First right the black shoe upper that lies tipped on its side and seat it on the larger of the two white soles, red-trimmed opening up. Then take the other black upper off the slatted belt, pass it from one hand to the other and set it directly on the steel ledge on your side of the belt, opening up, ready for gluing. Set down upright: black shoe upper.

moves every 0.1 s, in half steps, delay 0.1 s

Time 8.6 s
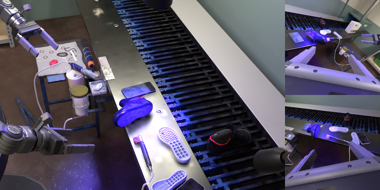C540 R456734468562557554572486431110e339657440 L407722581573544447453474415110e294660573

hold
R502500500
R506502498498500500500
R516504496494500500500
R528506496492500502500
R540508497490500502500
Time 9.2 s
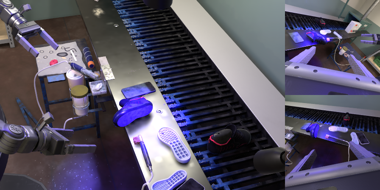C540 R459734468562559552572485432110e343656440 L407722581573544447453474415110e294660573

R552510499486502500500
R564510501484502498500
R574508507484500496500
R584508517484498494500
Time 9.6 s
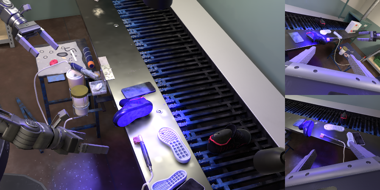C540 R472737468562564545571478434110e356655439 L407722581573544447453474415110e294660573

R594506528486500492500
R605504542490500490500
R609500554492500488500
R611496568496500484500
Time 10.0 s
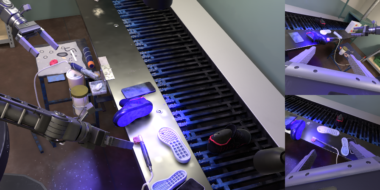C540 R493739475565565540571468437110e377657439 L408722581573544447454474415110e294660573

R613492582502500480500e598536500
R611488590508502480500e598546496
R607482590516506480500
R602476594522506480500
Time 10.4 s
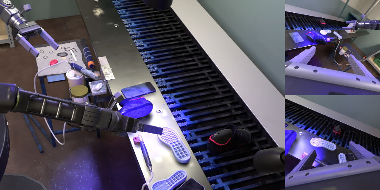C540 R518737493573555541566461436110e399666440 L408722581573544447454474415110e294660573

R595474588524508480500
R589472577528512482500e578572505
R581472561532514483500e570574505
R575474545532516483500
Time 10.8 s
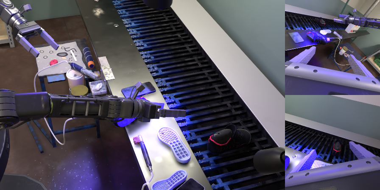C540 R539733512582537544556466424110e416681443 L408723581573544447454474415110e294660573

R568480527532520485500
R560486513532520489500
R552490501530518492500
R546496489528518494500
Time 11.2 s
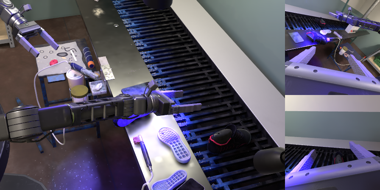C540 R554730518590520539543482411110e426696445 L408723581573544447454474415110e294660573

R538502485524518494500
R530504484520516496500
R522504484516512498500
R514504486510508498500
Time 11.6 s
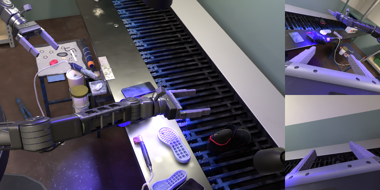C540 R562730515595512530531497405110e430706446 L408723581573544447453474415110e294660573

R508504490506506498500
hold
hold
hold
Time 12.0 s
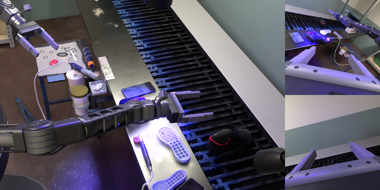C540 R564731513596510527527500404110e431708447 L408723581573544447453474415110e294660573

hold
hold
R498496500
R496494500
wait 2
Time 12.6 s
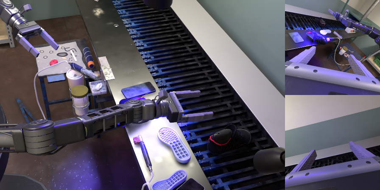C540 R564731513596510527527500404110e431708446 L408723581573544447453474415110e294660573

hold
R498500498 L498500500
R498510498e500512500 L498508500e500510500
R498522500e500524502 L498522498e500524500
R498532500e500536502 L498534498e500536500
R498540500e500544500 L498542500e502540502
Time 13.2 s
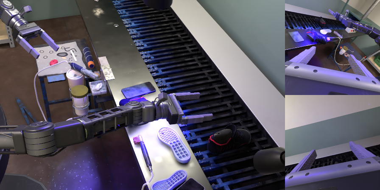C540 R564735513596510527527500404110e431713446 L408726581573544447453474415110e294664573

R498548498e502550500 L498548500e504540504
R498546500e502548500 L498548500e504540504
R498540500e500542500 L498542500e502540502
R498538500e500540502 L498538500e500540500
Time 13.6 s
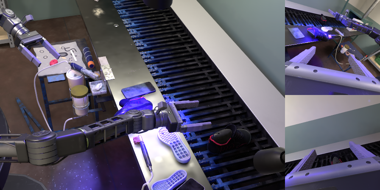C540 R564746513596510527527500404110e431723446 L408737581573544447453474415110e295673574

R498538500e500540502 L498538498e500540500
R498538500e500540500 L498538498e500540500
R498536500e500540500 L498538500e500540500
R498536498e500540500 L498538500e500540500
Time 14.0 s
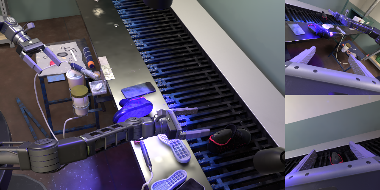C540 R564755513596510527527500404110e431732446 L408746581573544447453474415110e295682573

R498536498e500540500 L498538500e502540500
R498536500e500540502 L498538500e500540500
R500538500e500542502 L498538500e500540500
R500538500e500542502 L498538500e500540500
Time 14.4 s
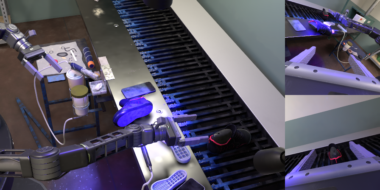C540 R564763513596510527527500404110e431741446 L408755581573544447453474415110e295692573

R498532500e500536500 L498532498e498540498
R498518500e498526502 L498520498e496534496
Le498518498
R498498498
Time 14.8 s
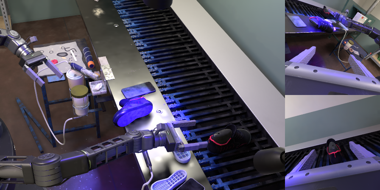C540 R564770513596510527527500404110e431747447 L408761581573544447453474415110e294699573

hold
hold
hold
R516510504500500500485
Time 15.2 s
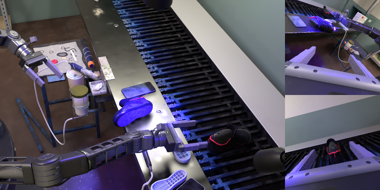C540 R564769513596510527527500404110e431746446 L408761581573544447453474415110e294698573

R534520509500498500468
R544526513 L500500500
R546524513500498500466
R540520513
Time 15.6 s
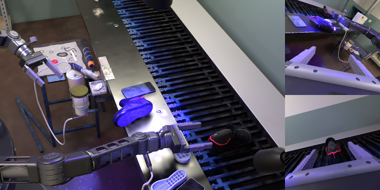C540 R572774515595510528528500404093e434755457 L408761581573544447454474415110e294698573

R534518509500500500460
R532518505500502500460
R524506508500500500460
R508494508500500498460
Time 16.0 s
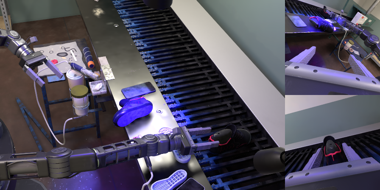C540 R580779517595511528529500404057e435764474 L408761581573544447454474415110e294698573

R500490504500500498460
R498498498500500500460
R498502498500500500490
R498508498500502500490
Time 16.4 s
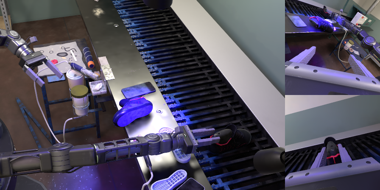C540 R581776518595510529529500404034e435765476 L407761581573544447453474415110e294698573

R498512500498502502490
R498512500498500502490
R500514500498500502490
R500516500500500502490
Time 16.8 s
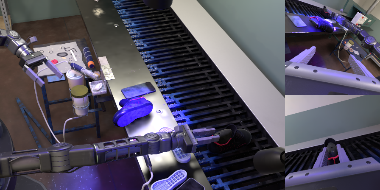C540 R581775518595509529529500404029e434765476 L407761581573543447453474415110e294698573

R498516500500500502490
R498518500498500504490
hold
R500500500500500500500
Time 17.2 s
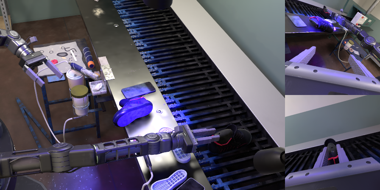C540 R581775518595509528528500404028e434765477 L407761581573543447453474415110e294698573

hold
R500504500500500500490
R498506500500500500490
R498508500500500502490
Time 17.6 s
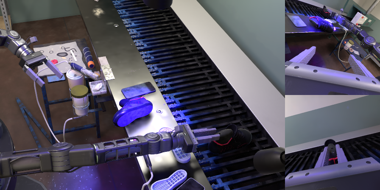C540 R581774518596508528528501404022e434765476 L408761581573544447453474415110e294698573

R498510500498500502490
R498510500498500502490
R498512500500500502540
R498512500500500502540
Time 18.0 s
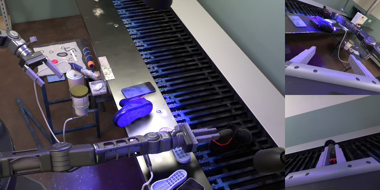C540 R581774518596508528528501404019e435765476 L407761581573543447453474415110e294698573

R498512500498500502540
R498512500498500502540
R498500500500500500540
R498494498500500500536
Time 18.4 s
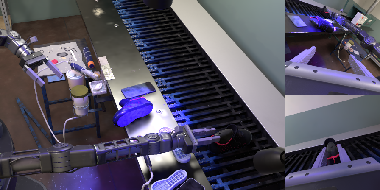C540 R581776518596509528528500404042e435765476 L408761581573544447453474415110e294698573

hold
hold
hold
hold
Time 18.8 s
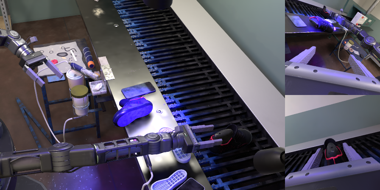C540 R581775518596509528528500404074e435765476 L408761581573544447453474415110e294698573

hold
hold
R494490502498498502500
R490484504498498502515
R486486518494492498500
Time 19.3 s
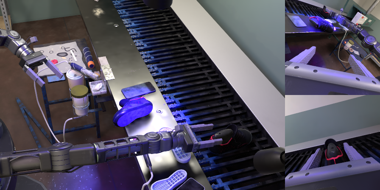C540 R580774518595510529529500404074e435762474 L408761581573544447453474415110e294698573

R485496538488486496531
R483500552486482494500
R483502550486482494536
R487508536490486496500
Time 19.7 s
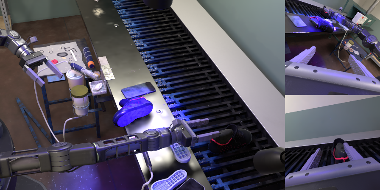C540 R577774528592510539540489409076e435763475 L408761581573544447453474415110e294698573

R490514524494490496500
R496512510
hold
hold
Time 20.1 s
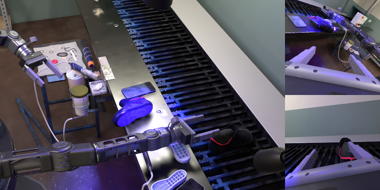C540 R576775532590509543544484411110e434766478 L407761581573544447453474415110e294698573

hold
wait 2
R498508496
R500510494
R500512492504500504500
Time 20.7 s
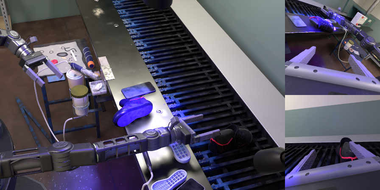C540 R576775532590508543544484411110e434766478 L408761581573544447453474415110e294698573

R500516496506500504500
R500500498500500500500
R498500502502500504500
R498498498504500504500
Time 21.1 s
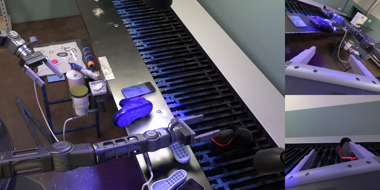C540 R577775532590508543543484411110e434766478 L408761581573544447453474415110e294698573

hold
hold
hold
R496500498502500502500
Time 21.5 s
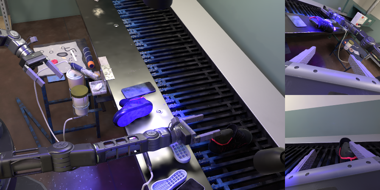C540 R577775532590508543544485411110e434766478 L408761581573544447453474415110e294698573

R496504498
R496508498502502502500
hold
R498510498
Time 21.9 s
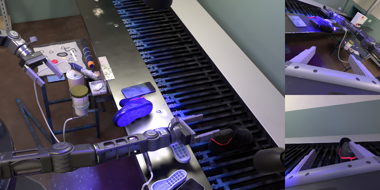C540 R576775532590508543544485411110e435766476 L408761581573544447453474415110e294698573

R496512498
hold
R494510498
R494510498
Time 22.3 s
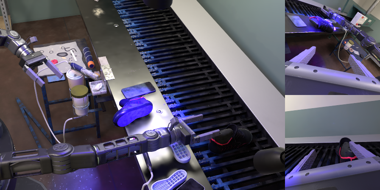C540 R576775532590508543544485411110e435766474 L408761581573544447453474415110e294698573

R494510496
R492510498
R492510496
R492510496
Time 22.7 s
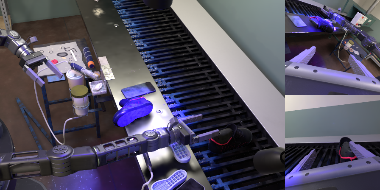C540 R575775531590508543544485411110e435765471 L408761581573544447453474415110e294698573

R492512496
R494510496
hold
R496510498
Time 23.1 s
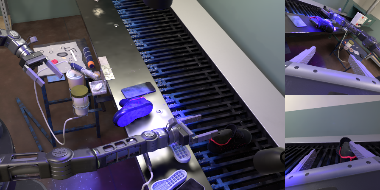C540 R574775531590507543544485411110e435765469 L408761581573544447453474415110e294698573

hold
hold
R496504498
R498498498
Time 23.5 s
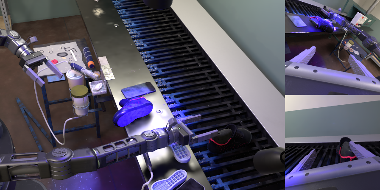C540 R574775531590508543544485411110e435764468 L408761581573544447453474415110e294698573

R504498498
R508496498
R508498498502500502500
R506500500
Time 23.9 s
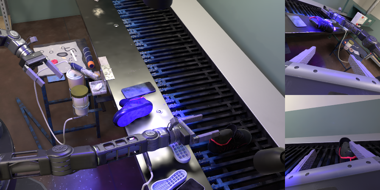C540 R576774531590509543544487411110e435764473 L408761581573544447453474415110e294698573

R502506500
R498512500
R498516500
R498520500
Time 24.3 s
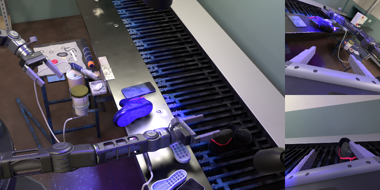C540 R576775531590508543544486411110e434766477 L407761581573543447453474415110e294698573

R496520500
R494520498
R492520498
R486520496
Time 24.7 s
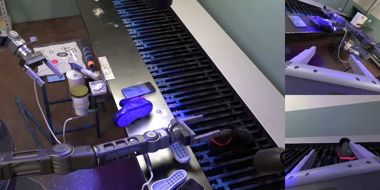C540 R576775531590507543544484411110e435766474 L408761581573543447453474415110e294698573

R482520496
R482520494
R482522494
R482520494
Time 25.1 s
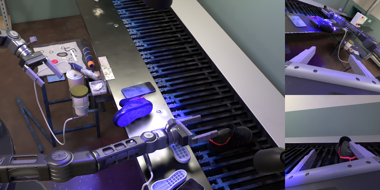C540 R573775530590507543544484411110e436765464 L407761581573543447453474415110e294698573

R488508496
R494500496
R496498498
hold
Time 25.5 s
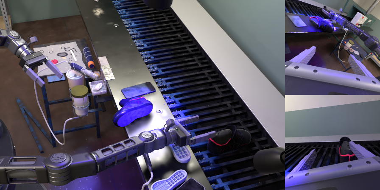C540 R572775529590508543544486411110e435763461 L408761581573544447453474415110e294698573

hold
R498498498
hold
R498490498
R500484500
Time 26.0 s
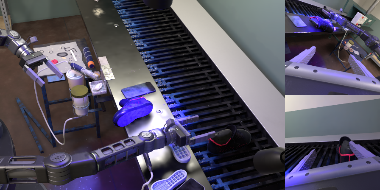C540 R571775529590509543544487411110e435762461 L408761581573544447453474415110e294698573

R510486506
R520492508
R520498508
R514498504500502498500
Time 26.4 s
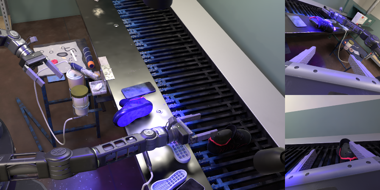C540 R575773531590509543544487411110e435762471 L408761581573544447453474415110e294698573

R508498502
R504500502
R500506502
R500510498
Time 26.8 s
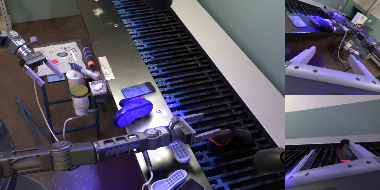C540 R577773531590508543543487411110e434765479 L408761581573544447453474415110e294698573

R500514496
R498510500e498510508
R496510500e504500486
R494510498
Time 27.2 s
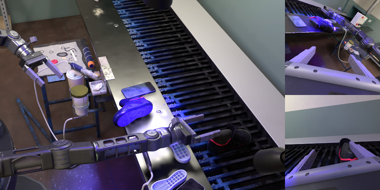C540 R577775531590508542543486411110e434767480 L408761581573544447453474415110e294698573

R492512498
R488510498
R484510496
R480510494
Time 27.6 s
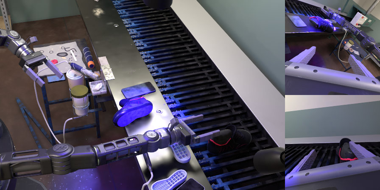C540 R576775531590507543543485411110e435766471 L408761581573543447453474415110e294698573

R480508494
R482508494
hold
hold
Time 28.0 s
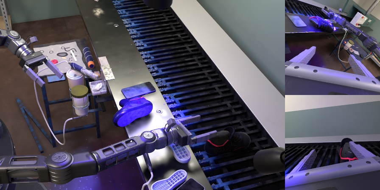C540 R573775530590507543543485411110e436765463 L408761581573544447453474415110e294698573

hold
R496494500502500502500
R500484500
R508484502
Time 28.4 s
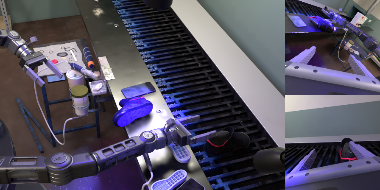C540 R573774530590507543543485411110e435764464 L408761581573544447453474415110e294698573

R512488504
R512496504
R510496502
R506500502502500502500
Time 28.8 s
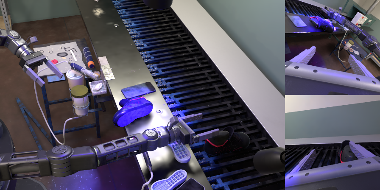C540 R576773531590508543544486411110e435764473 L408761581573544447453474415110e294698573

R502502502
R500508500500502500500
R498512498
R498514496
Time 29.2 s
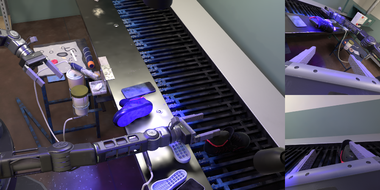C540 R577774531590508542543487411110e435765476 L408761581573544447453474415110e294698573

R498512500
R496514500
R494514498
R488516496
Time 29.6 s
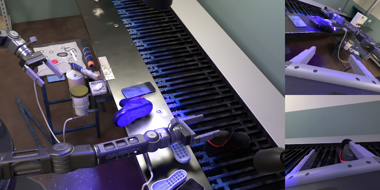C540 R576775531590507543543485411110e435767475 L408761581573544447453474415110e294698573

R482514494
R478514492
R474512492
R470512490
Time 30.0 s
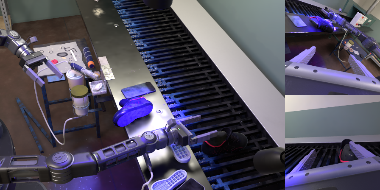C540 R573775530590506542543484411110e436767463 L408761581573544447453474415110e294698573

R468510489
R468510489
R468510489
R470510490
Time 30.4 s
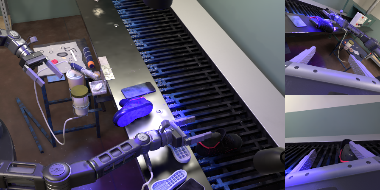C540 R566775528590506542543485411110e435767452 L408761581573544447453474415110e294698573

R474510490
R476510490
R480512492
R480512492
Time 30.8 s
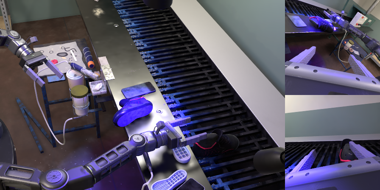C540 R562775527590506543544485411110e434768446 L408761581573544447453474415110e294698573

R486508492
R490496494
R492486496
R496484496
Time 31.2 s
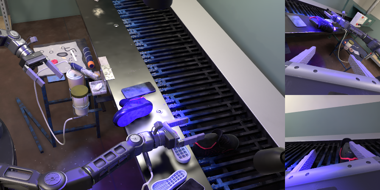C540 R560774526590507543543486411110e433765444 L408761581573544447453474415110e294698573

hold
hold
hold
R498496500
R500496498
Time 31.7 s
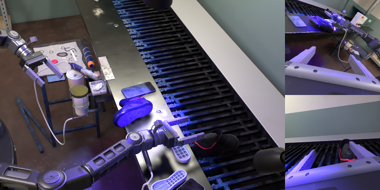C540 R560773526590508542543487411110e433764444 L408761581573544447453474415110e294698573

R510496486504506502500
R522496472510512504500
R529496462512516506500
R535496459514518508490
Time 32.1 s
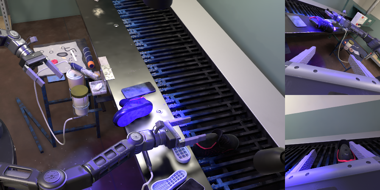C540 R564772522592508537538492408110e433765446 L408761581573544447453474415110e294698573

R538502471510516506500
R538512485506510504479
R536516499
R532516505502502500480
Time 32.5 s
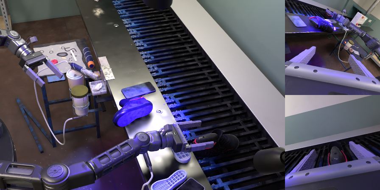C540 R573774517595510529529500404101e435766455 L408761581573544447454474415110e294698573

R528514508
R524514508
R520514508498500500500
R514504506
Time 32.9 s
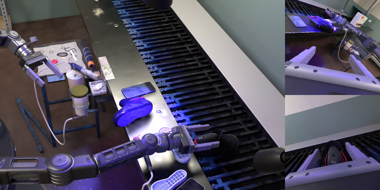C540 R579778518595510529529501404086e435768470 L408761581573544447454474415110e294698573

R506488502500502498500
hold
hold
R498498498500500500460
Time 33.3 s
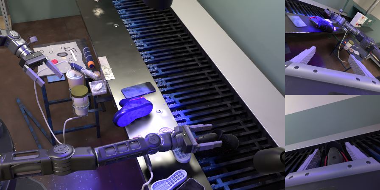C540 R581777519595509528528500404086e435767476 L408761581573544447453474415110e294698573

R498498498500500500460
R498498498500500500460
hold
hold
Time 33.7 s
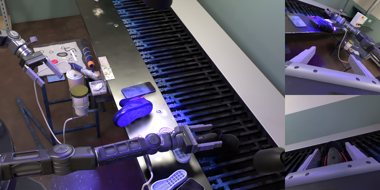C540 R581778519595510528528500404086e435767476 L408761581573544447453474415110e294698573

hold
hold
hold
R498498500500500500461
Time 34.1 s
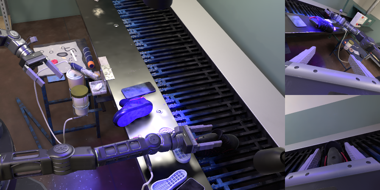C540 R581778519595510528528500404071e435767476 L408761581573544447453474415110e294698573

hold
hold
hold
hold
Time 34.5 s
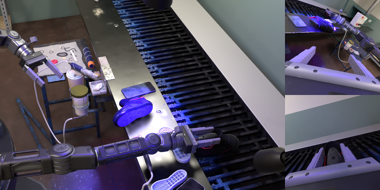C540 R581777519595510528528500404052e434767477 L408761581573544447453474415110e294698573

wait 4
R496500498
hold
hold
hold
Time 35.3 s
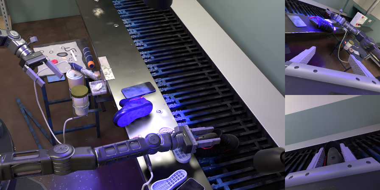C540 R581777519595509528528500404052e435768476 L408761581573544447453474415110e294698573

R496494500
R496488500
R496476498
R496462498
R496456500
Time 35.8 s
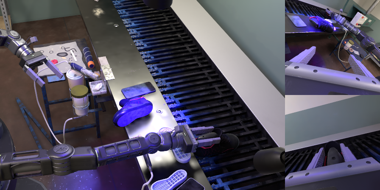C540 R581775519595510528528500404052e435765474 L408761581573544447453474415110e294698573

R496456498
R496460498
R494470498
R496482498
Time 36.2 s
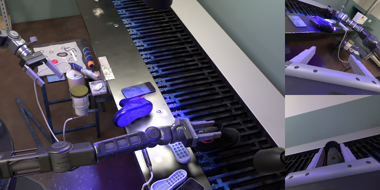C540 R580767519595510528529500404052e435760473 L408761581573544447453474415110e294698573

hold
hold
hold
hold
hold
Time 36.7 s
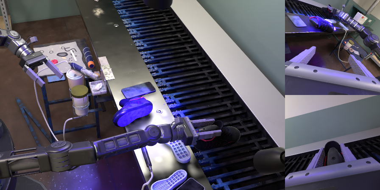C540 R580766519595510528528500404052e435759473 L408761581573544447453474415110e294698573

R498494500
hold
hold
hold
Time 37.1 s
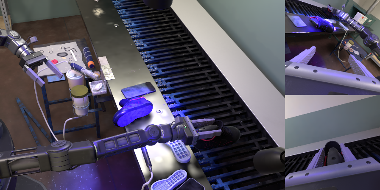C540 R580766519595510528528500404052e435759473 L408761581573544447453474415110e294698573

R486494522500498500500
R475492548500496502500
R467490567500494504500
R463492573498494506500
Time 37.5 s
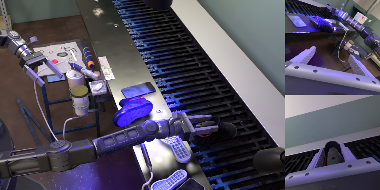C540 R576765528594512531531500405052e434757472 L408761581573544447453474415110e294698573

R461492577498494508500
R461494577498494508500
R461496575498494506500
R459498573498494506500
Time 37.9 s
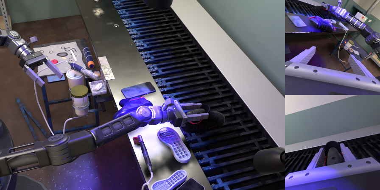C540 R568765545592519534535500406052e433753476 L408761581573544447453474415110e294698573

R457500573498494506500
R457504573500494506500
R463514563500494506500
R469522551500496504500
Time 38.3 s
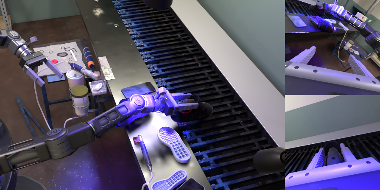C540 R559767561589524538539501408052e432752482 L408761581573544447453474415110e294698573

R480524528500498502500
R492524508
R498520498
R498512498
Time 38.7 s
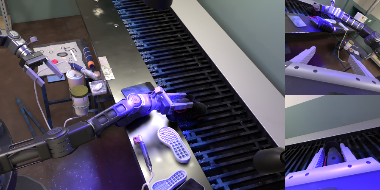C540 R557773565589525539540502408052e432754483 L408761581573544447453474415110e294698573

R498504498500500500500
hold
hold
hold
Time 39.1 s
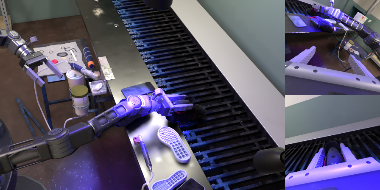C540 R557774565589526539540502408052e432754483 L408761581573544447453474415110e294698573

R498498498500500500532
hold
hold
hold
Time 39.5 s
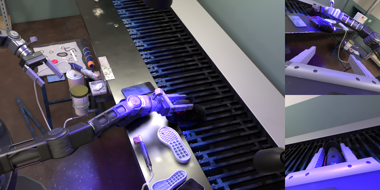C540 R556774565589526539540502408063e432754483 L408761581573544447453474415110e294698573

hold
hold
hold
hold
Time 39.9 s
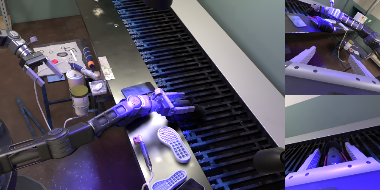C540 R556774565589526539540502408084e432754483 L408761581573544447453474415110e294698573

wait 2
R498494498 L498496498
R498484498e502492498 L498486498e502486502
R498472498e502478500 L498472498e502470502
R498460498e500464502 L500460498e502460502
R498450500e498458502 L500450500e500460498
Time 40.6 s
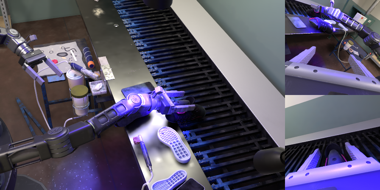C540 R557770564589526539539502408084e432749483 L408757581573544447453474415110e294693573

R498446500e498456504 L498448500e498460498
R498454498e500458502 L498454498e500460500
R498460498e500462500 L498460498e502460502
R500460498e500462500 L500460498e502460502
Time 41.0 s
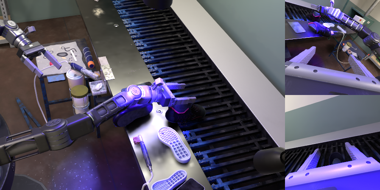C540 R556759565589526539540502408084e432739483 L408746581573544447453474415110e294684572

R498458498e500460502 L498460498e502460502
R498458498e500462500 L498460498e502460502
R498458498e500462500 L498460498e502460502
R498460498e500462502 L500460498e502460502
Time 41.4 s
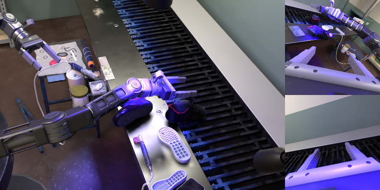C540 R556750565589526539540502408084e432731483 L408737581573544447453474415110e293675572

R498460498e500462502 L498460498e502460502
R498460498e500462502 L498460498e502460502
R498466498e500464500 L498466498e504458504
R498478498e500474500 L498478498e506466504
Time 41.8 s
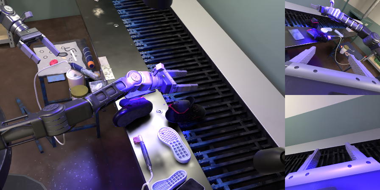C540 R556742565589526539540502408084e432722483 L408729581573544447453474415110e294666573

hold
hold
hold
hold
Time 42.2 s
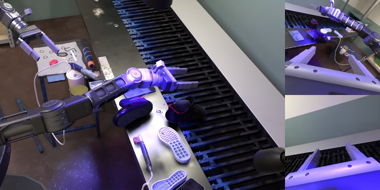C540 R557740565589526539539502408084e432721483 L408727581573544447453474415110e294664573

hold
R482496474502508508504 L518506494512512498500
R463496447502518516503 L538516487522522498500
R457496431502522518500 L546520483524526498500
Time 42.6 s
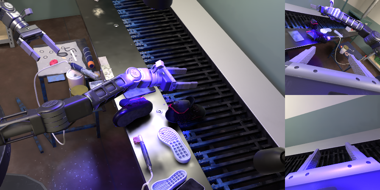C540 R554740561589529535535504407084e433716476 L411728580569546445448480417110e299663577

R453498429504524520504 L544518485526526498500
R453496427504526522500 L542518487526526498500
R451496427504524524500 L542516487526526498500
R451498429504524524503 L544518487526526498500
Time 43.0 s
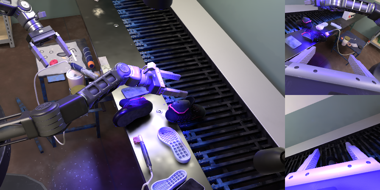C540 R544740546589541520517511402088e431707464 L421733578558557442431496427110e313661583

R451498429504526522503 L544518487524526498500
R449498429504526522500 L544518489524526496500
R449498427504526524500 L542518489526526496500
R449498427502526524500 L542518489526524498500
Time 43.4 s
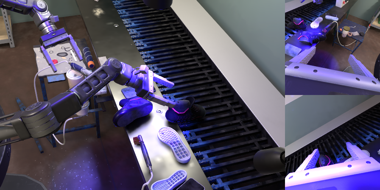C540 R533739530583555506497516401091e427699456 L431737575547567442418510444110e327661587

R449496431502524524503 L544518489526524498500
R451498433504524522500e480470478 L544518491526526496500
R455498443504522518500e476462486 L544518489526526496500
R471498464502514512500e484474496 L544518491526524498500
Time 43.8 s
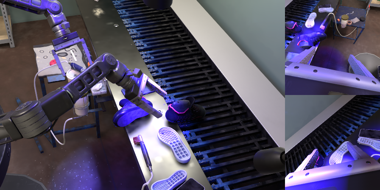C540 R523739516574567494477517404094e423692451 L441742573537577448409521465110e340662588

L544516491524526498500
R498498496 L544518491524526498500
L544518491526526496500
L544516491526526496500
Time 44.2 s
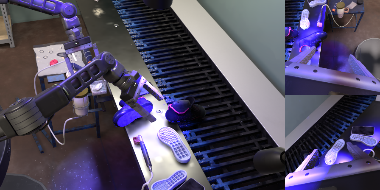C540 R521739513571570491472516405094e422691450 L451746571528586457404526489110e353665587

L544516491526524498500
L546518493526526496500
L546518493526526496500
L544516493526526498500
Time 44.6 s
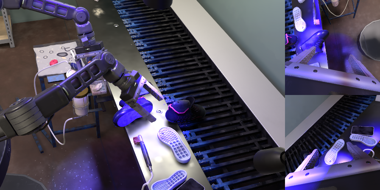C540 R521739513571570491472516405094e422691451 L462751570523592469405528514110e365669583

L544516493526526498500
L546516493524526496500
L546516493524526496500
L546516493526526496500
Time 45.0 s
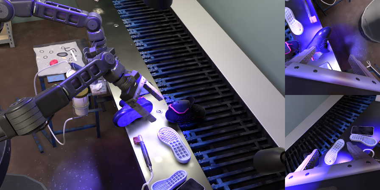C540 R521739513571570491472516405094e422690451 L472754568519597483411524539110e377676577

L546516493526526496500
L548514493526526496500
L548514495526526496500
L548516493526526496500
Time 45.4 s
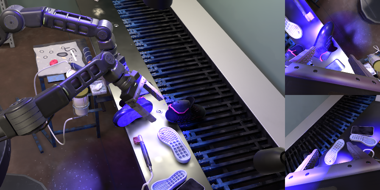C540 R521739513571570491472516405094e422690451 L483758567519598498422516560110e387684569

L548516495526526496500
L548514493526526498500
L544512495524524498500
L526508496514514498500
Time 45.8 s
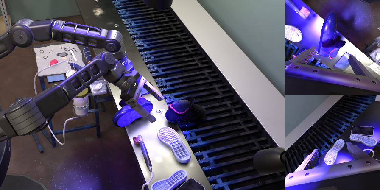C540 R521739513571570491472516405094e422690451 L494762566522597513436504577110e396695561

hold
hold
L498496502500500498500
hold
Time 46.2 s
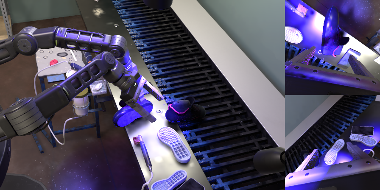C540 R521739513571570491472516405094e422690450 L497763565523596516439501579110e396696560

L498502502
L502522506
L506544510
L510556512502500500500
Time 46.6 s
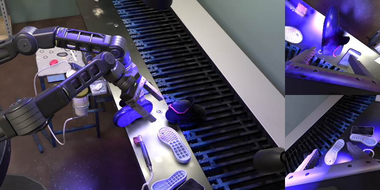C540 R521739513571570491472516405094e422690451 L498766566523596516439501579110e397698561

L510558510
L510558512
L510556512502502498500
L508546508
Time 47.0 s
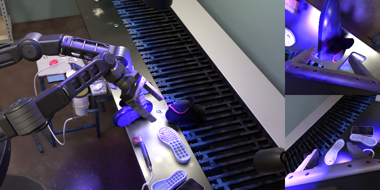C540 R521739513571570491472516405094e422690450 L500779569523596517439500579110e401706561

L506534506500500500460
L506528508500498500460
L504526506500500498460
L502514502
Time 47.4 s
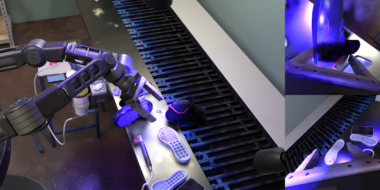C540 R521739513571570491472516405094e422690450 L503788570523596518439500579107e403712561

L498500502500500500460
L496500502500500500460
L498498500500500500490
L498500500500500500490
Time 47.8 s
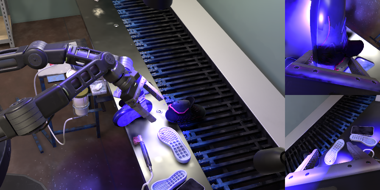C540 R521739513571570491472516405094e422690450 L503789570523596518440500580094e403713561

L498498500500500498490
hold
L496500500500500500500
hold
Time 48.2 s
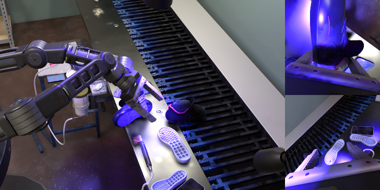C540 R521739513571570491472516405094e422690451 L503789570524595518439500580094e403712561

hold
L496474502
L494448506504504500500
L490434516514510500500
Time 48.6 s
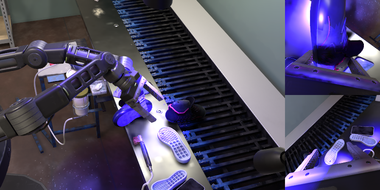C540 R521739513571570491472516405094e422690450 L503786571524595519440499580094e402710561

L482442526524514502500
L482458530530516504500
L482474530530518504500
L484484530530518502500
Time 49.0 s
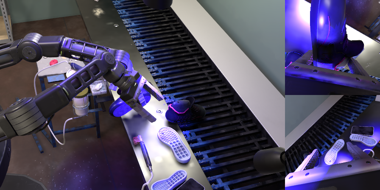C540 R521739513571570491472516405094e422690450 L500776576525591534450483585094e398700558

L484484530530518502500
L486484524530518504500
L488484520530518504500
L490484514530518502500
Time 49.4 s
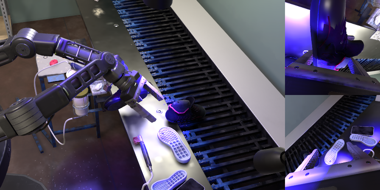C540 R521739513571570491472516405094e422690451 L498773582530581550462462584094e395694553

L494482508530518502500
L496482504530518504500
L496484502530518504500
L498484498530518502500
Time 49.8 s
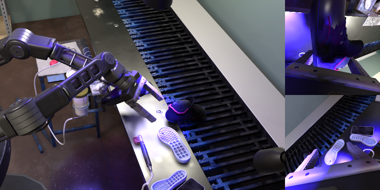C540 R521739513571570491472516405094e422690451 L497770584538568563475442577094e393692546

L500484494530518502500
L502484490532518503500
L504484488530516504500
L504482486530516502500
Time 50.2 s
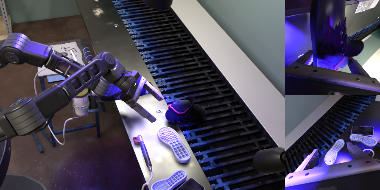C540 R521739513571570491472516405094e422690451 L498767582546552572486424564094e391693537

L506482484530518502500
L506484482530520504500
L506484482530518502500
L506484480532518501500
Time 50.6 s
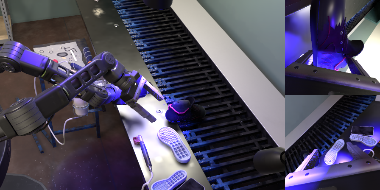C540 R521739513571570491472516405094e422690451 L500764579556536575496411546094e389696528

L506482480532518501500
L506482480530518502500
R494496506500500502500 L506482480530518504500
R476488530506504508500e496488526 L508484478532518503500
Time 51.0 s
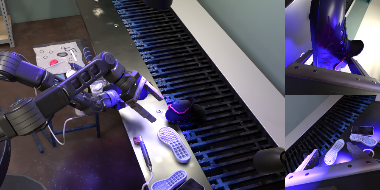C540 R521739513571570491472516405094e422691451 L502761574567519572502403524094e387701519

R457480557514510514500e491476546 L508484478532518501500
R443472575520514518500e487472560 L506482480530518502500
R437470581522516522500e485474566 L506484480530518502500
R435470585522516522500e485480570 L506484476530518502500
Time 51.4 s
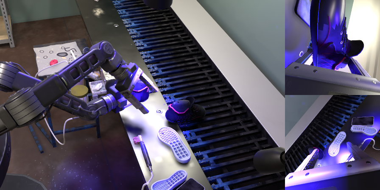C540 R511735526561579495462524410094e419684463 L504758569576504565505400500094e384707512

R437470585522516522500e483484570 L506484476532518501500
R437468585522516524500e481488572 L506484476532518501500
R437468585522516522500e481494570 L506486478530518502500
R437474585522516522500e481500570 L506486478530518504500
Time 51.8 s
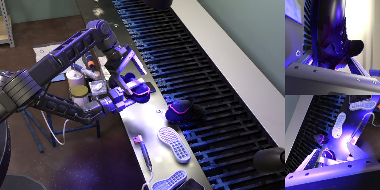C540 R498728544547588502447530421094e414681478 L506755563585490552504403475094e383713507

R445484581522516522500e477502572 L506486480528516502500
R467506563516510516500e487508554 L502490486516508500500
R489526540510506508500
R498524518
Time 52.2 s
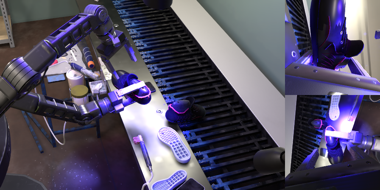C540 R488728560535593511435532431094e411683489 L508754560589484543502408460094e382716505

hold
L498496500502500502500
hold
hold
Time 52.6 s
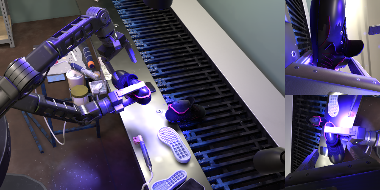C540 R488730561534593512434533432094e412683489 L508754560589484542503409460094e382716505

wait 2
L496494502
hold
L496494502
hold
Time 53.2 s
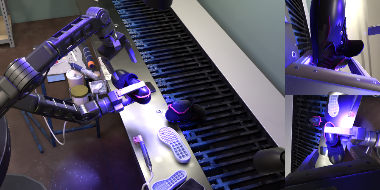C540 R489730561534593512434533432094e412683489 L507753560589484542503409460094e382716505

hold
L498496500
R500512502
R508534506
R514554508
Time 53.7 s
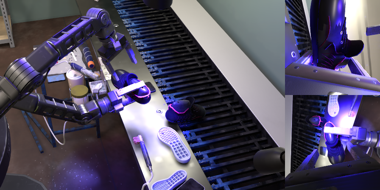C540 R489733562534593512434533432094e413684490 L507753560589484543503409460094e382715505

R518562510
R520564510
R518562510500498500500
R514554508
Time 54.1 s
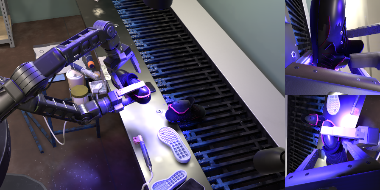C540 R494748564534593512434532432094e416690491 L507753560589484543503409460094e382715505

R510540506
R508530504500500500460
R508526504500500500460
R506520502500500500460
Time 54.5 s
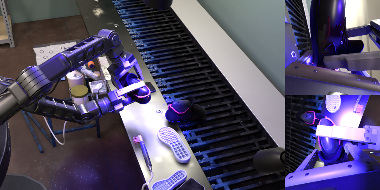C540 R497756565534593512434532432091e418694493 L507753560589484543503409460094e382715505

R502508502500500500460
R498500500500500500460
R498496502502500498460
R498496500502500498490
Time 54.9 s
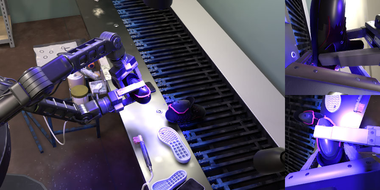C540 R497758565533594512434532432074e419694493 L507753560589484542503409459094e382716505

R498496502500500498490
R498496502500500500490
hold
L498498498500500500500
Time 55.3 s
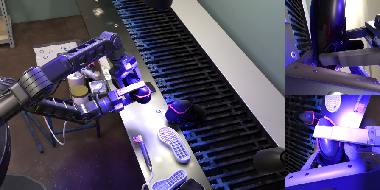C540 R497757565533594511434532432074e419695493 L508753560589484542503409459094e382715505

hold
hold
L496498500500500500514
L496498500500500500512
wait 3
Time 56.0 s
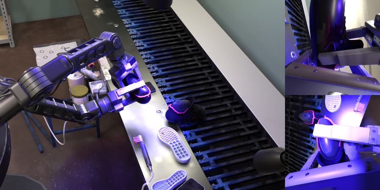C540 R497758565533594512434532432074e419695493 L507753560589484542503409459108e382715505

hold
L494500498
L472504488
L448508479e474484480
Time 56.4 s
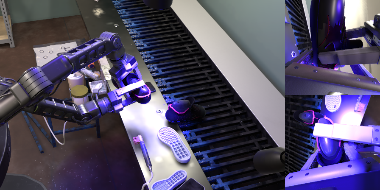C540 R497758565533594512434532432074e419695493 L505754559589484542503409459106e380715504

L429510469e470466484
R502496496500502498500 L419512465498500500500e468456491
R520500472498506496500 L413510467496502502500e458452487
R539504447496512492500 L416502475492504508500e448448487
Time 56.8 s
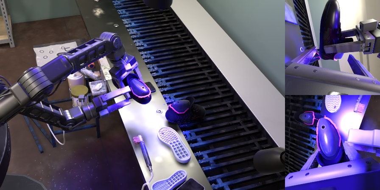C540 R499758563535593510433532433074e419695493 L488756551590486541503408461106e372706500

R551504431496516490500 L434490495484506514500e450426505
R555506423494518490500 L456482515478510520500e467404541
R559504421494520490500 L476476530476512522500e479394566
R559506423494520490500 L491474538476512524500
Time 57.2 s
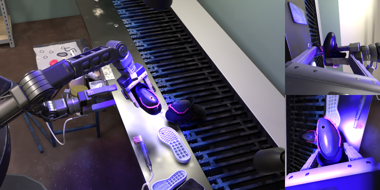C540 R512760546542591501427535441074e421695488 L478753553593504535514405474106e363686507

R559504423494518490500 L501472542476512524500
R559504421494518490500 L505472544476512524500
R557504421494518490500 L507470546476512524500
R557506421494520490500 L507470544476512524500e478432648
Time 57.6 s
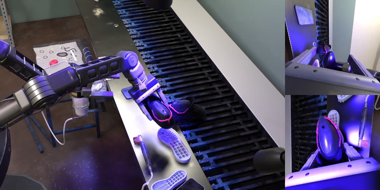C540 R526762529548587491422537450074e424699486 L479747562593527524531405489106e359667531

R555508425494518488500 L507470542476514524500e475448670
R551516431494516490500 L507468542476514522500e469470669
R539530447496514492500 L507466540480512520500e470488637
R523544464496510494500 L505468532482510516500e478500592
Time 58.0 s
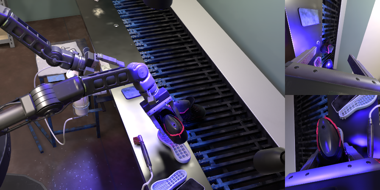C540 R538767514552584481418541459074e428708486 L481741572588546510546411501106e352659565

R510546480 L500478516488506508500
R502540494
R498522498
hold
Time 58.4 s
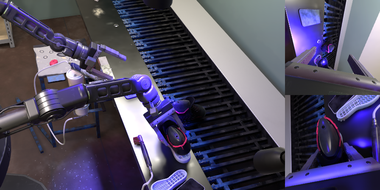C540 R540777512552583479418542460074e429712486 L481739574587550505550413504106e350659571

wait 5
R496494500 L498498498
hold
L498498498
hold
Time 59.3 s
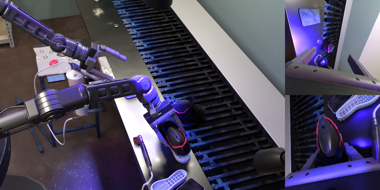C540 R539776512552583479418541460074e429712486 L481739574587550505549413504106e350659570

hold
R496498498
R496502498
R496504498
R498506500
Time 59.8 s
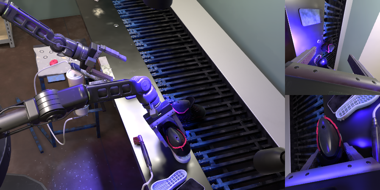C540 R539778511552583479418541460074e429712486 L481739574587550505549413504106e350659570

R498506500 L498498500
R496506500
R496504498
R496504498
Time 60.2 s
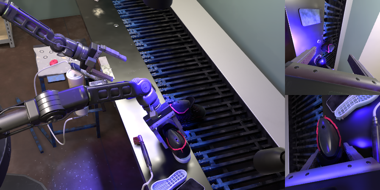C540 R539780511552583479418542460074e430712486 L481739574587550505549413504106e350659570

R496506500
R496506500
R496510498
R496514498500502502500
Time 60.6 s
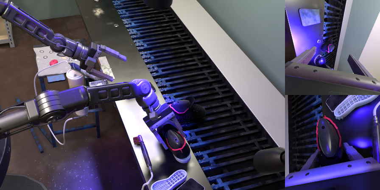C540 R539780511553582479419542460074e430712485 L481739574587550505549413504106e350659570

R498498500500500500500
R498498500500500500500
hold
hold
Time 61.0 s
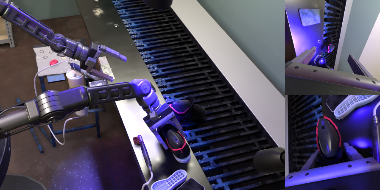C540 R539780511552583479418541460074e430713486 L481739574587550505549413504106e351660570

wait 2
R496500498
R496502498500502500514
R496502498500502500505
hold
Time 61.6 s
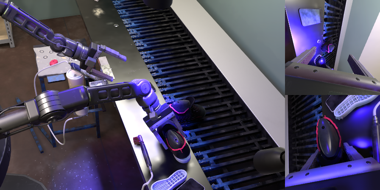C540 R539780511552582478418542461074e430713486 L481739574587550505549413504106e350659570

R498502500
R498498500500500500506
hold
hold
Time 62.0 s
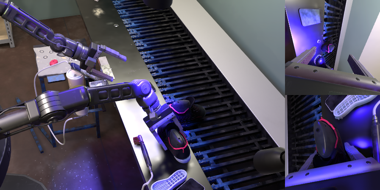C540 R539781511552583478418541461080e430713486 L481739574587550505549413504106e350659570

hold
R498496498500500500508
hold
R498498500500500500509
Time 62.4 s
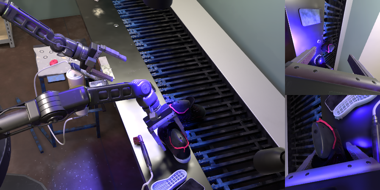C540 R539781511552583478418541461094e430714486 L481739574587550505549413504106e350659570

R498496502
R498492502500500500508
R498488504
R500486504
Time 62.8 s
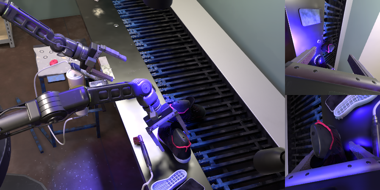C540 R539780512551583478418541461110e430715487 L481739574587550505549413504106e350659570

R500488504
R500490504
hold
hold
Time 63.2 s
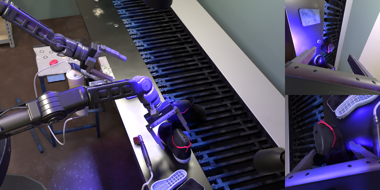C540 R540778513551583478418541461110e430716489 L481739574587550505549413504106e350659570

hold
hold
hold
R498498498
R498500498
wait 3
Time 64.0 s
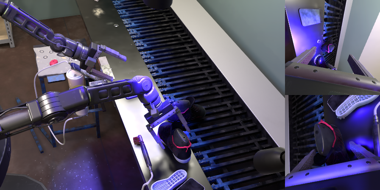C540 R540778513552583478418541461110e430717489 L481739574587550505549413504106e350659570

R482472506
R464446513
R454428517
R450424521500498500500
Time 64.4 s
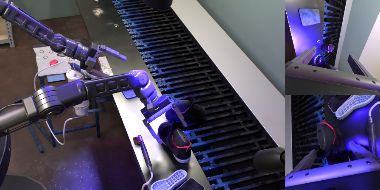C540 R534769515552583478418541461110e427704486 L481739574587550505549413504106e350659570

R456424525498492496500
R466430529494488494496
R484452528488480490500
R500474530484474488493
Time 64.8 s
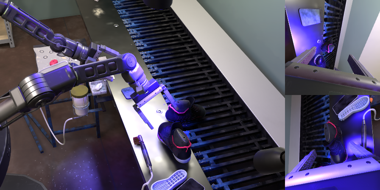C540 R527755521559579480425543450110e421692483 L481739574587550505549413504106e350659570

R508484528484472486500
R510486530486472484500
R510488530486472484500
R510488528484472484495
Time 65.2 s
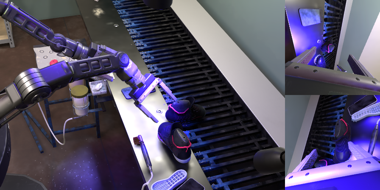C540 R530752528571569485443543431103e419689484 L481739574587550505549413504106e351659570

R510490528484472484500
R510492530484472484500
R510494530484470486500
R508496530486470486496
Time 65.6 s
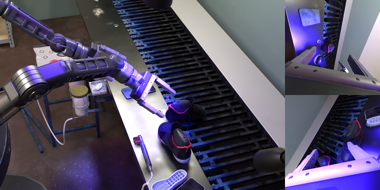C540 R533750535580559493465538415098e417687484 L481739574587550505549413504106e350659570

R508498528486472484500
R510500530484472484500
R511502532484472484500
R509504532486472484496e498502512
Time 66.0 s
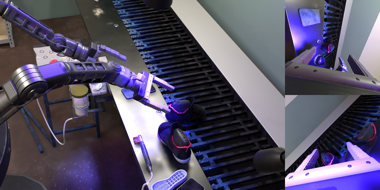C540 R535751542587549505488530405094e417687485 L481739574587550505549413504106e350659570

R507504532486470484500
R506506530484470486500
R506510530484472486500
R507510532486472484497
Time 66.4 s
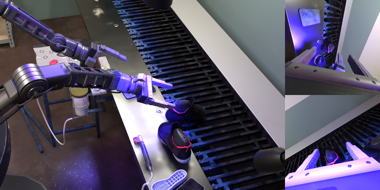C540 R537753549589541519513518402090e417688487 L481739574587550505549413504106e351659570

R507510532486470484500
R506510530486472486500
R504510528486476486500
R504506520490480488500
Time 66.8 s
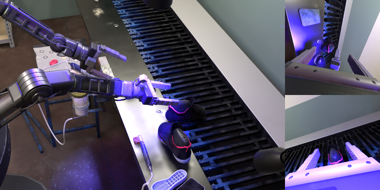C540 R539756556588535533534504406087e421693485 L481739574587550505549413504106e351659570

R502502510496488494500
R500498502498496498503
R498496500
hold
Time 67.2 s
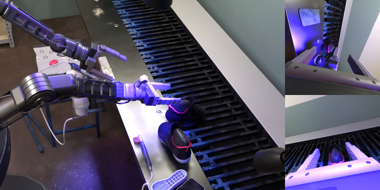C540 R539756557587533537539501408088e422694484 L481739574587550505549413504106e351659570

hold
R498498498502500500496
hold
R498498500
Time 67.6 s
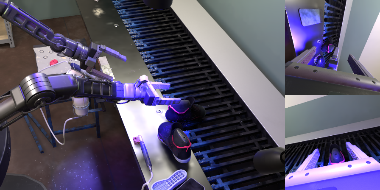C540 R539756557587533537539502408090e422694484 L481739574587550505549413504106e351659570

R498498500500500500506
R498498500
hold
R508508504
R524528510500500498500
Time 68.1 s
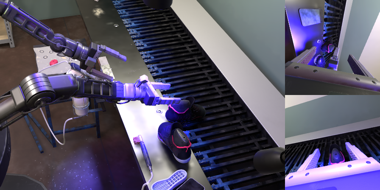C540 R539756557587533537539502408086e423695484 L481739574587550505549413504106e351659570

R538544515
R544550519502498496500
R546548517
R544544515502500498500
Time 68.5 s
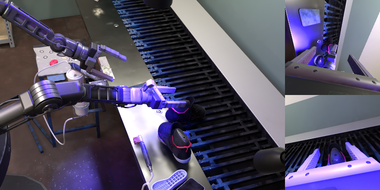C540 R549767561587532538539501408086e428712490 L481739574587550505549413504106e351659570

R536534513502500498460
R530524510502500498460
R518512508502500498460
R504502508500500498460
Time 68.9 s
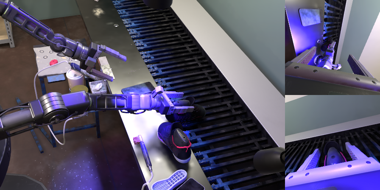C540 R557774564587531538539502408080e428727497 L481739574587550505549413504106e350659570

R498496502500500500460
R498496498500500500460
R498498496500500500460
R498500498500500500490
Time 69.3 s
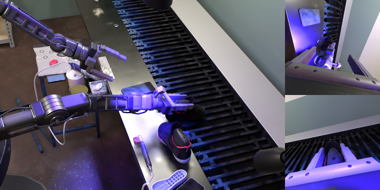C540 R557774565587531538540502408052e428728498 L481739574587550505549413504106e350659570

R496500498500500500490
R496500498500500500490
hold
hold
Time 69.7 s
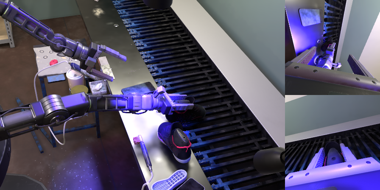C540 R557774565587531538539502408052e428728498 L481739574587550505549413504106e351659570

R496474500
R492448502500498498500
R480420512500490494500
R464414527502480494500
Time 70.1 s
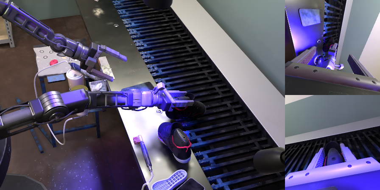C540 R555765566586530541543501410052e428720495 L481739574587550505549413504106e350659570

R451416541502474490500
R441422551502468488500
R437434547502464486500
R439448537502464486500 L498498500498500502503
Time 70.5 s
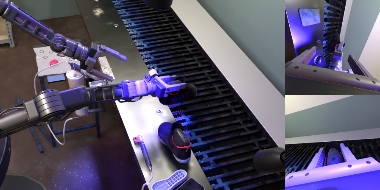C540 R543750576577524560562498421052e430710480 L481739574587550505549413504106e350659570

R438462527502464486500 L496500510492504506500
R438472521502464486500 L492502522484508512500
R440480515502464486500 L489498532480510516500
R440488509502466488500 L489496532478512516494
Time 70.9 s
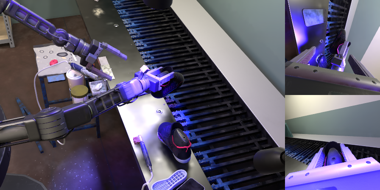C540 R529745582560517578580491441052e434718465 L480740579582557496557419511109e349661581

R440492503502466486500 L489496532476512516500
R438498503504466486500 L489494534476512518493e510516528
R440502499504466486500 L489494532474512518500e520514516
R438504499502466486500e496584484 L490496530474512518496
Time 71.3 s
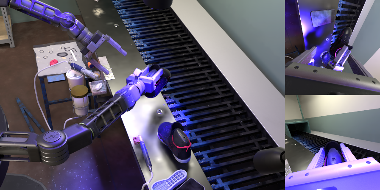C540 R516745582539512591591484463052e435734455 L478739586572565478569430519102e350665589

R436504499502466488500 L489498534474512518500
R434504499504464488500 L487498534476512518500
R434504499504464486500 L489496534476512518500
R436506497502464486500 L489498532474512518500
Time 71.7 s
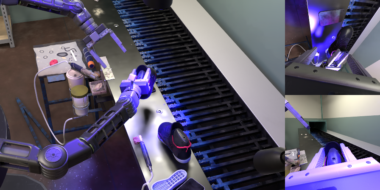C540 R502746582515508599596475488052e434746454 L476738594560569459580445524101e358670593

R434506497502464488500 L490502530474512518500
R432506499502466488500 L494506524476512516503
R436506497502468488500 L502514508480510512500
R442504497502468490500 L508522492488506510500
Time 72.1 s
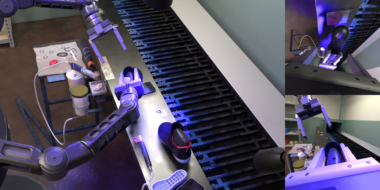C540 R488748582490508599593466512052e433749456 L475740599547567442588460526101e369681599

R462502497502478494500 L508518488494502504500
R484500498 L502506494498500500495
hold
L498496498500500500500
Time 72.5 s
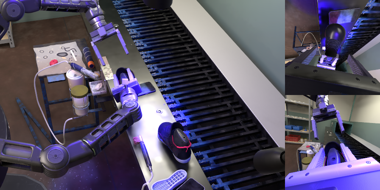C540 R483749582481508598591463521052e434749458 L476743598545566440589463526104e371684600

L500498498500500500505
hold
R498496498502500498500
hold
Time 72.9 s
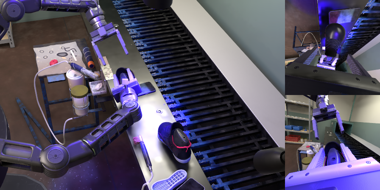C540 R484749582481508598591463521052e434749458 L477743598545566440589463526099e372684600

hold
L508516484
L519534468502500500500
L527544456
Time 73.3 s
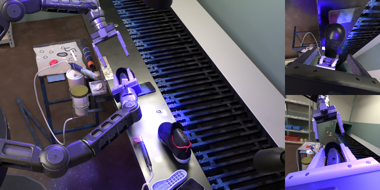C540 R484749582481508598591463521052e433750458 L479747594545567440589463525099e373685599

R498496498502500500500 L529546454
L529546456502498500500
L527542460
L521534466
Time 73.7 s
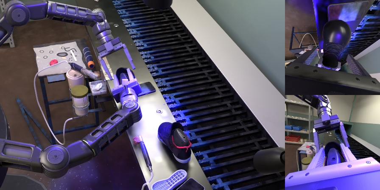C540 R484749581481507598591463520052e433750458 L486757585545567441589463526099e379688596

L516524476502500500460
R496496500 L512520480502500500460
L510518482500500500460
L506510488500500498460
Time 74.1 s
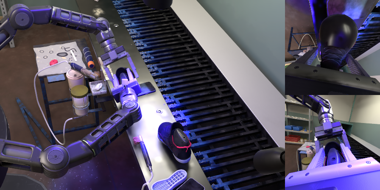C540 R483749582481507598591463520052e433750458 L489763580544568441590463525085e382691594

L502500496500498498460
L498498500500500500460
L498498500500500500490e500506508
Re498508506 L496498500500500500490
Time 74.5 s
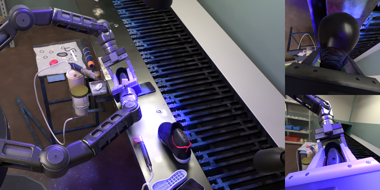C540 R483749582481507598591463520052e433750458 L490763580545568442589463525075e382691595

L496498500500500500490
hold
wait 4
R500498498500500500515
hold
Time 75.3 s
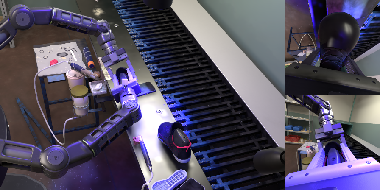C540 R483749582481507598591463521052e433750459 L490763580545568442589463525075e382691595

hold
hold
hold
hold
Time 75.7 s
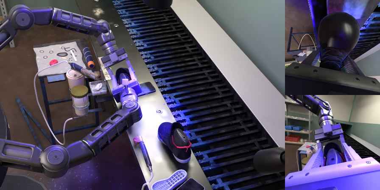C540 R484749581481507598591463520067e433750459 L490764580545568442589463525075e382691595

R500498486
R503496460
R509494434
R513492418
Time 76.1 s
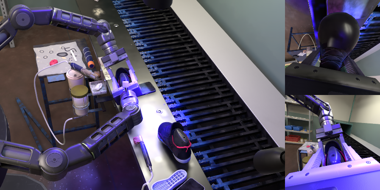C540 R485749573481508598591463520067e433750453 L490763580545568442589463525075e382691595

R511490412500502500500e489504446 L504498488498496504500
R505486410500506500500e483508434 L515504468494492512500e526514474
R497482410500512500500e473506418 L525510446490490520500e541526457
R486476408500518500500e458502401 L531514433488488524500
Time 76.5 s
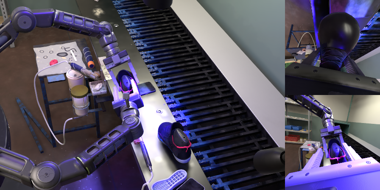C540 R487746554487508599592463515067e428751436 L493765573541569441591472531075e387694590

R476474408500522500500e442500391 L535518427488486526500
R473472410500526498500e432498395 L535522427488486526500
R473474418500524498500 L529532438488488522500
R475476430500520500500 L521546454490490516500
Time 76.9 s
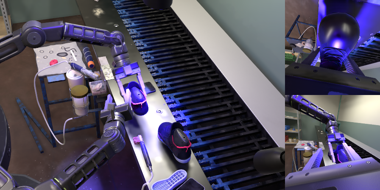C540 R482740534506508599593462497067e414750413 L501771557533572438591494541075e397707581

R483484454500512500500 L514552474494492510500
R492492482500504500500 L504548488
L500534500
L498514502500500500500
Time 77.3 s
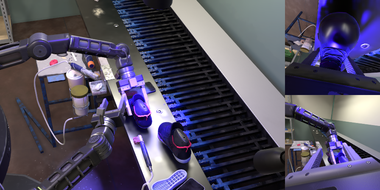C540 R480738527512508599592463492067e408748406 L503782553531572438589500545075e401715579

L496498502
R496498500
hold
L496498502
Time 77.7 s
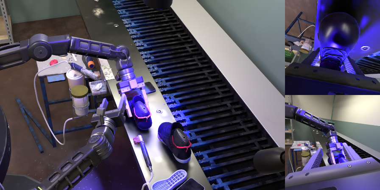C540 R480738527512508599592463492067e408748406 L503783553531572438590500545075e401716579

L498502502
L498504502
L496506502
L496506500
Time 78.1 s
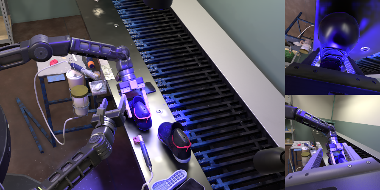C540 R480738527512508599592463492067e408748407 L503784554531572438589500545075e401717579

L496506500
L496504502
L496504502
L496506502
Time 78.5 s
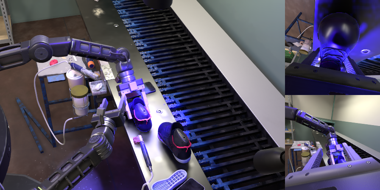C540 R480738527512508599592463492067e408748407 L503786554531572438589500545075e401718579

L496510502
L496514502
L498498500
hold
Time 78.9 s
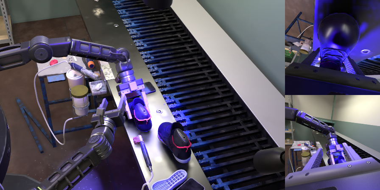C540 R480739527512508599592463492067e408748407 L503786554531571437589500545075e401718579

L496498500500500500500
hold
L496498500
hold
R498498494498504502505 L496498500500500500525
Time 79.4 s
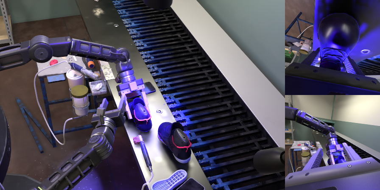C540 R480738527512508599592463492067e408748407 L503786554531572438589500545075e401718579

R502498480494512508500
R503498466492520514510
R503498460490524518500
R503498458488524520506 L492490508
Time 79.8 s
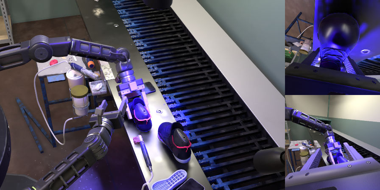C540 R481738522522514597594470483077e402738400 L503786554531572438589500545077e401717579

R503498458488526518500 L484470526
R503500458490526518505 L477450544
R503500456490524518500 L471436556
R503498456488524518506 L469428559
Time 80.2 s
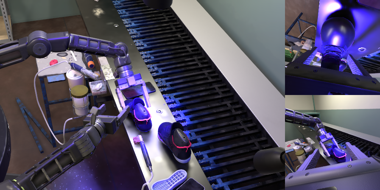C540 R482739512537526589593482467088e392719395 L500778561532572438589500545100e398709583

R501498456488526518500e460412507 L469424559
R501500456488526518506 L469424557
R503500456488524518500 L473420550
R501500458490522518505 L477422542
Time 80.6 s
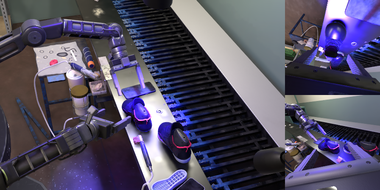C540 R483739502549540578586491450100e382699398 L493761573532572438589500545100e392701587

R499500466492520514500 L482442530e490498520
R502500470492518512500 L486460520e489506532
R502498472492516512505 L488466518e487510538
R499498466492518514500 L492478510e492510524
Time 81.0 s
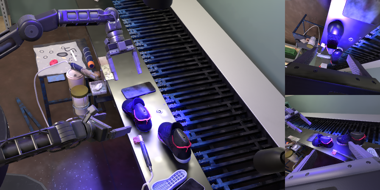C540 R484739494555550567578497438109e376687404 L490750579531572438589500545100e389700594

R499500464492518514500 L496492504e500506506
R500500480494512508500
L498498498
R498498500
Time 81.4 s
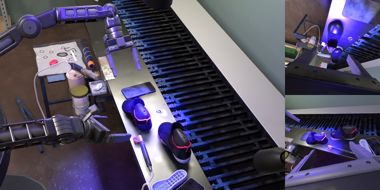C540 R484740488557558559572500430110e373680409 L490748580531572438589500545100e389701594

hold
hold
hold
hold
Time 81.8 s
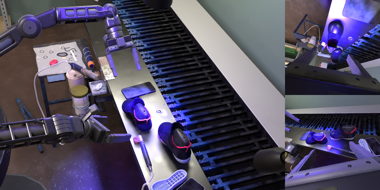C540 R484739488557557558572500430110e373680409 L490748580531572438589500545100e389701594

hold
hold
hold
hold
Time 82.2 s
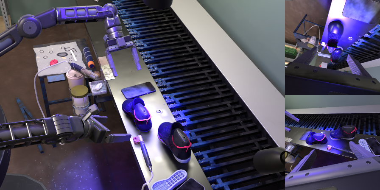C540 R484739488557557559572500430110e373680409 L490748580531572438589500545100e389701594

done
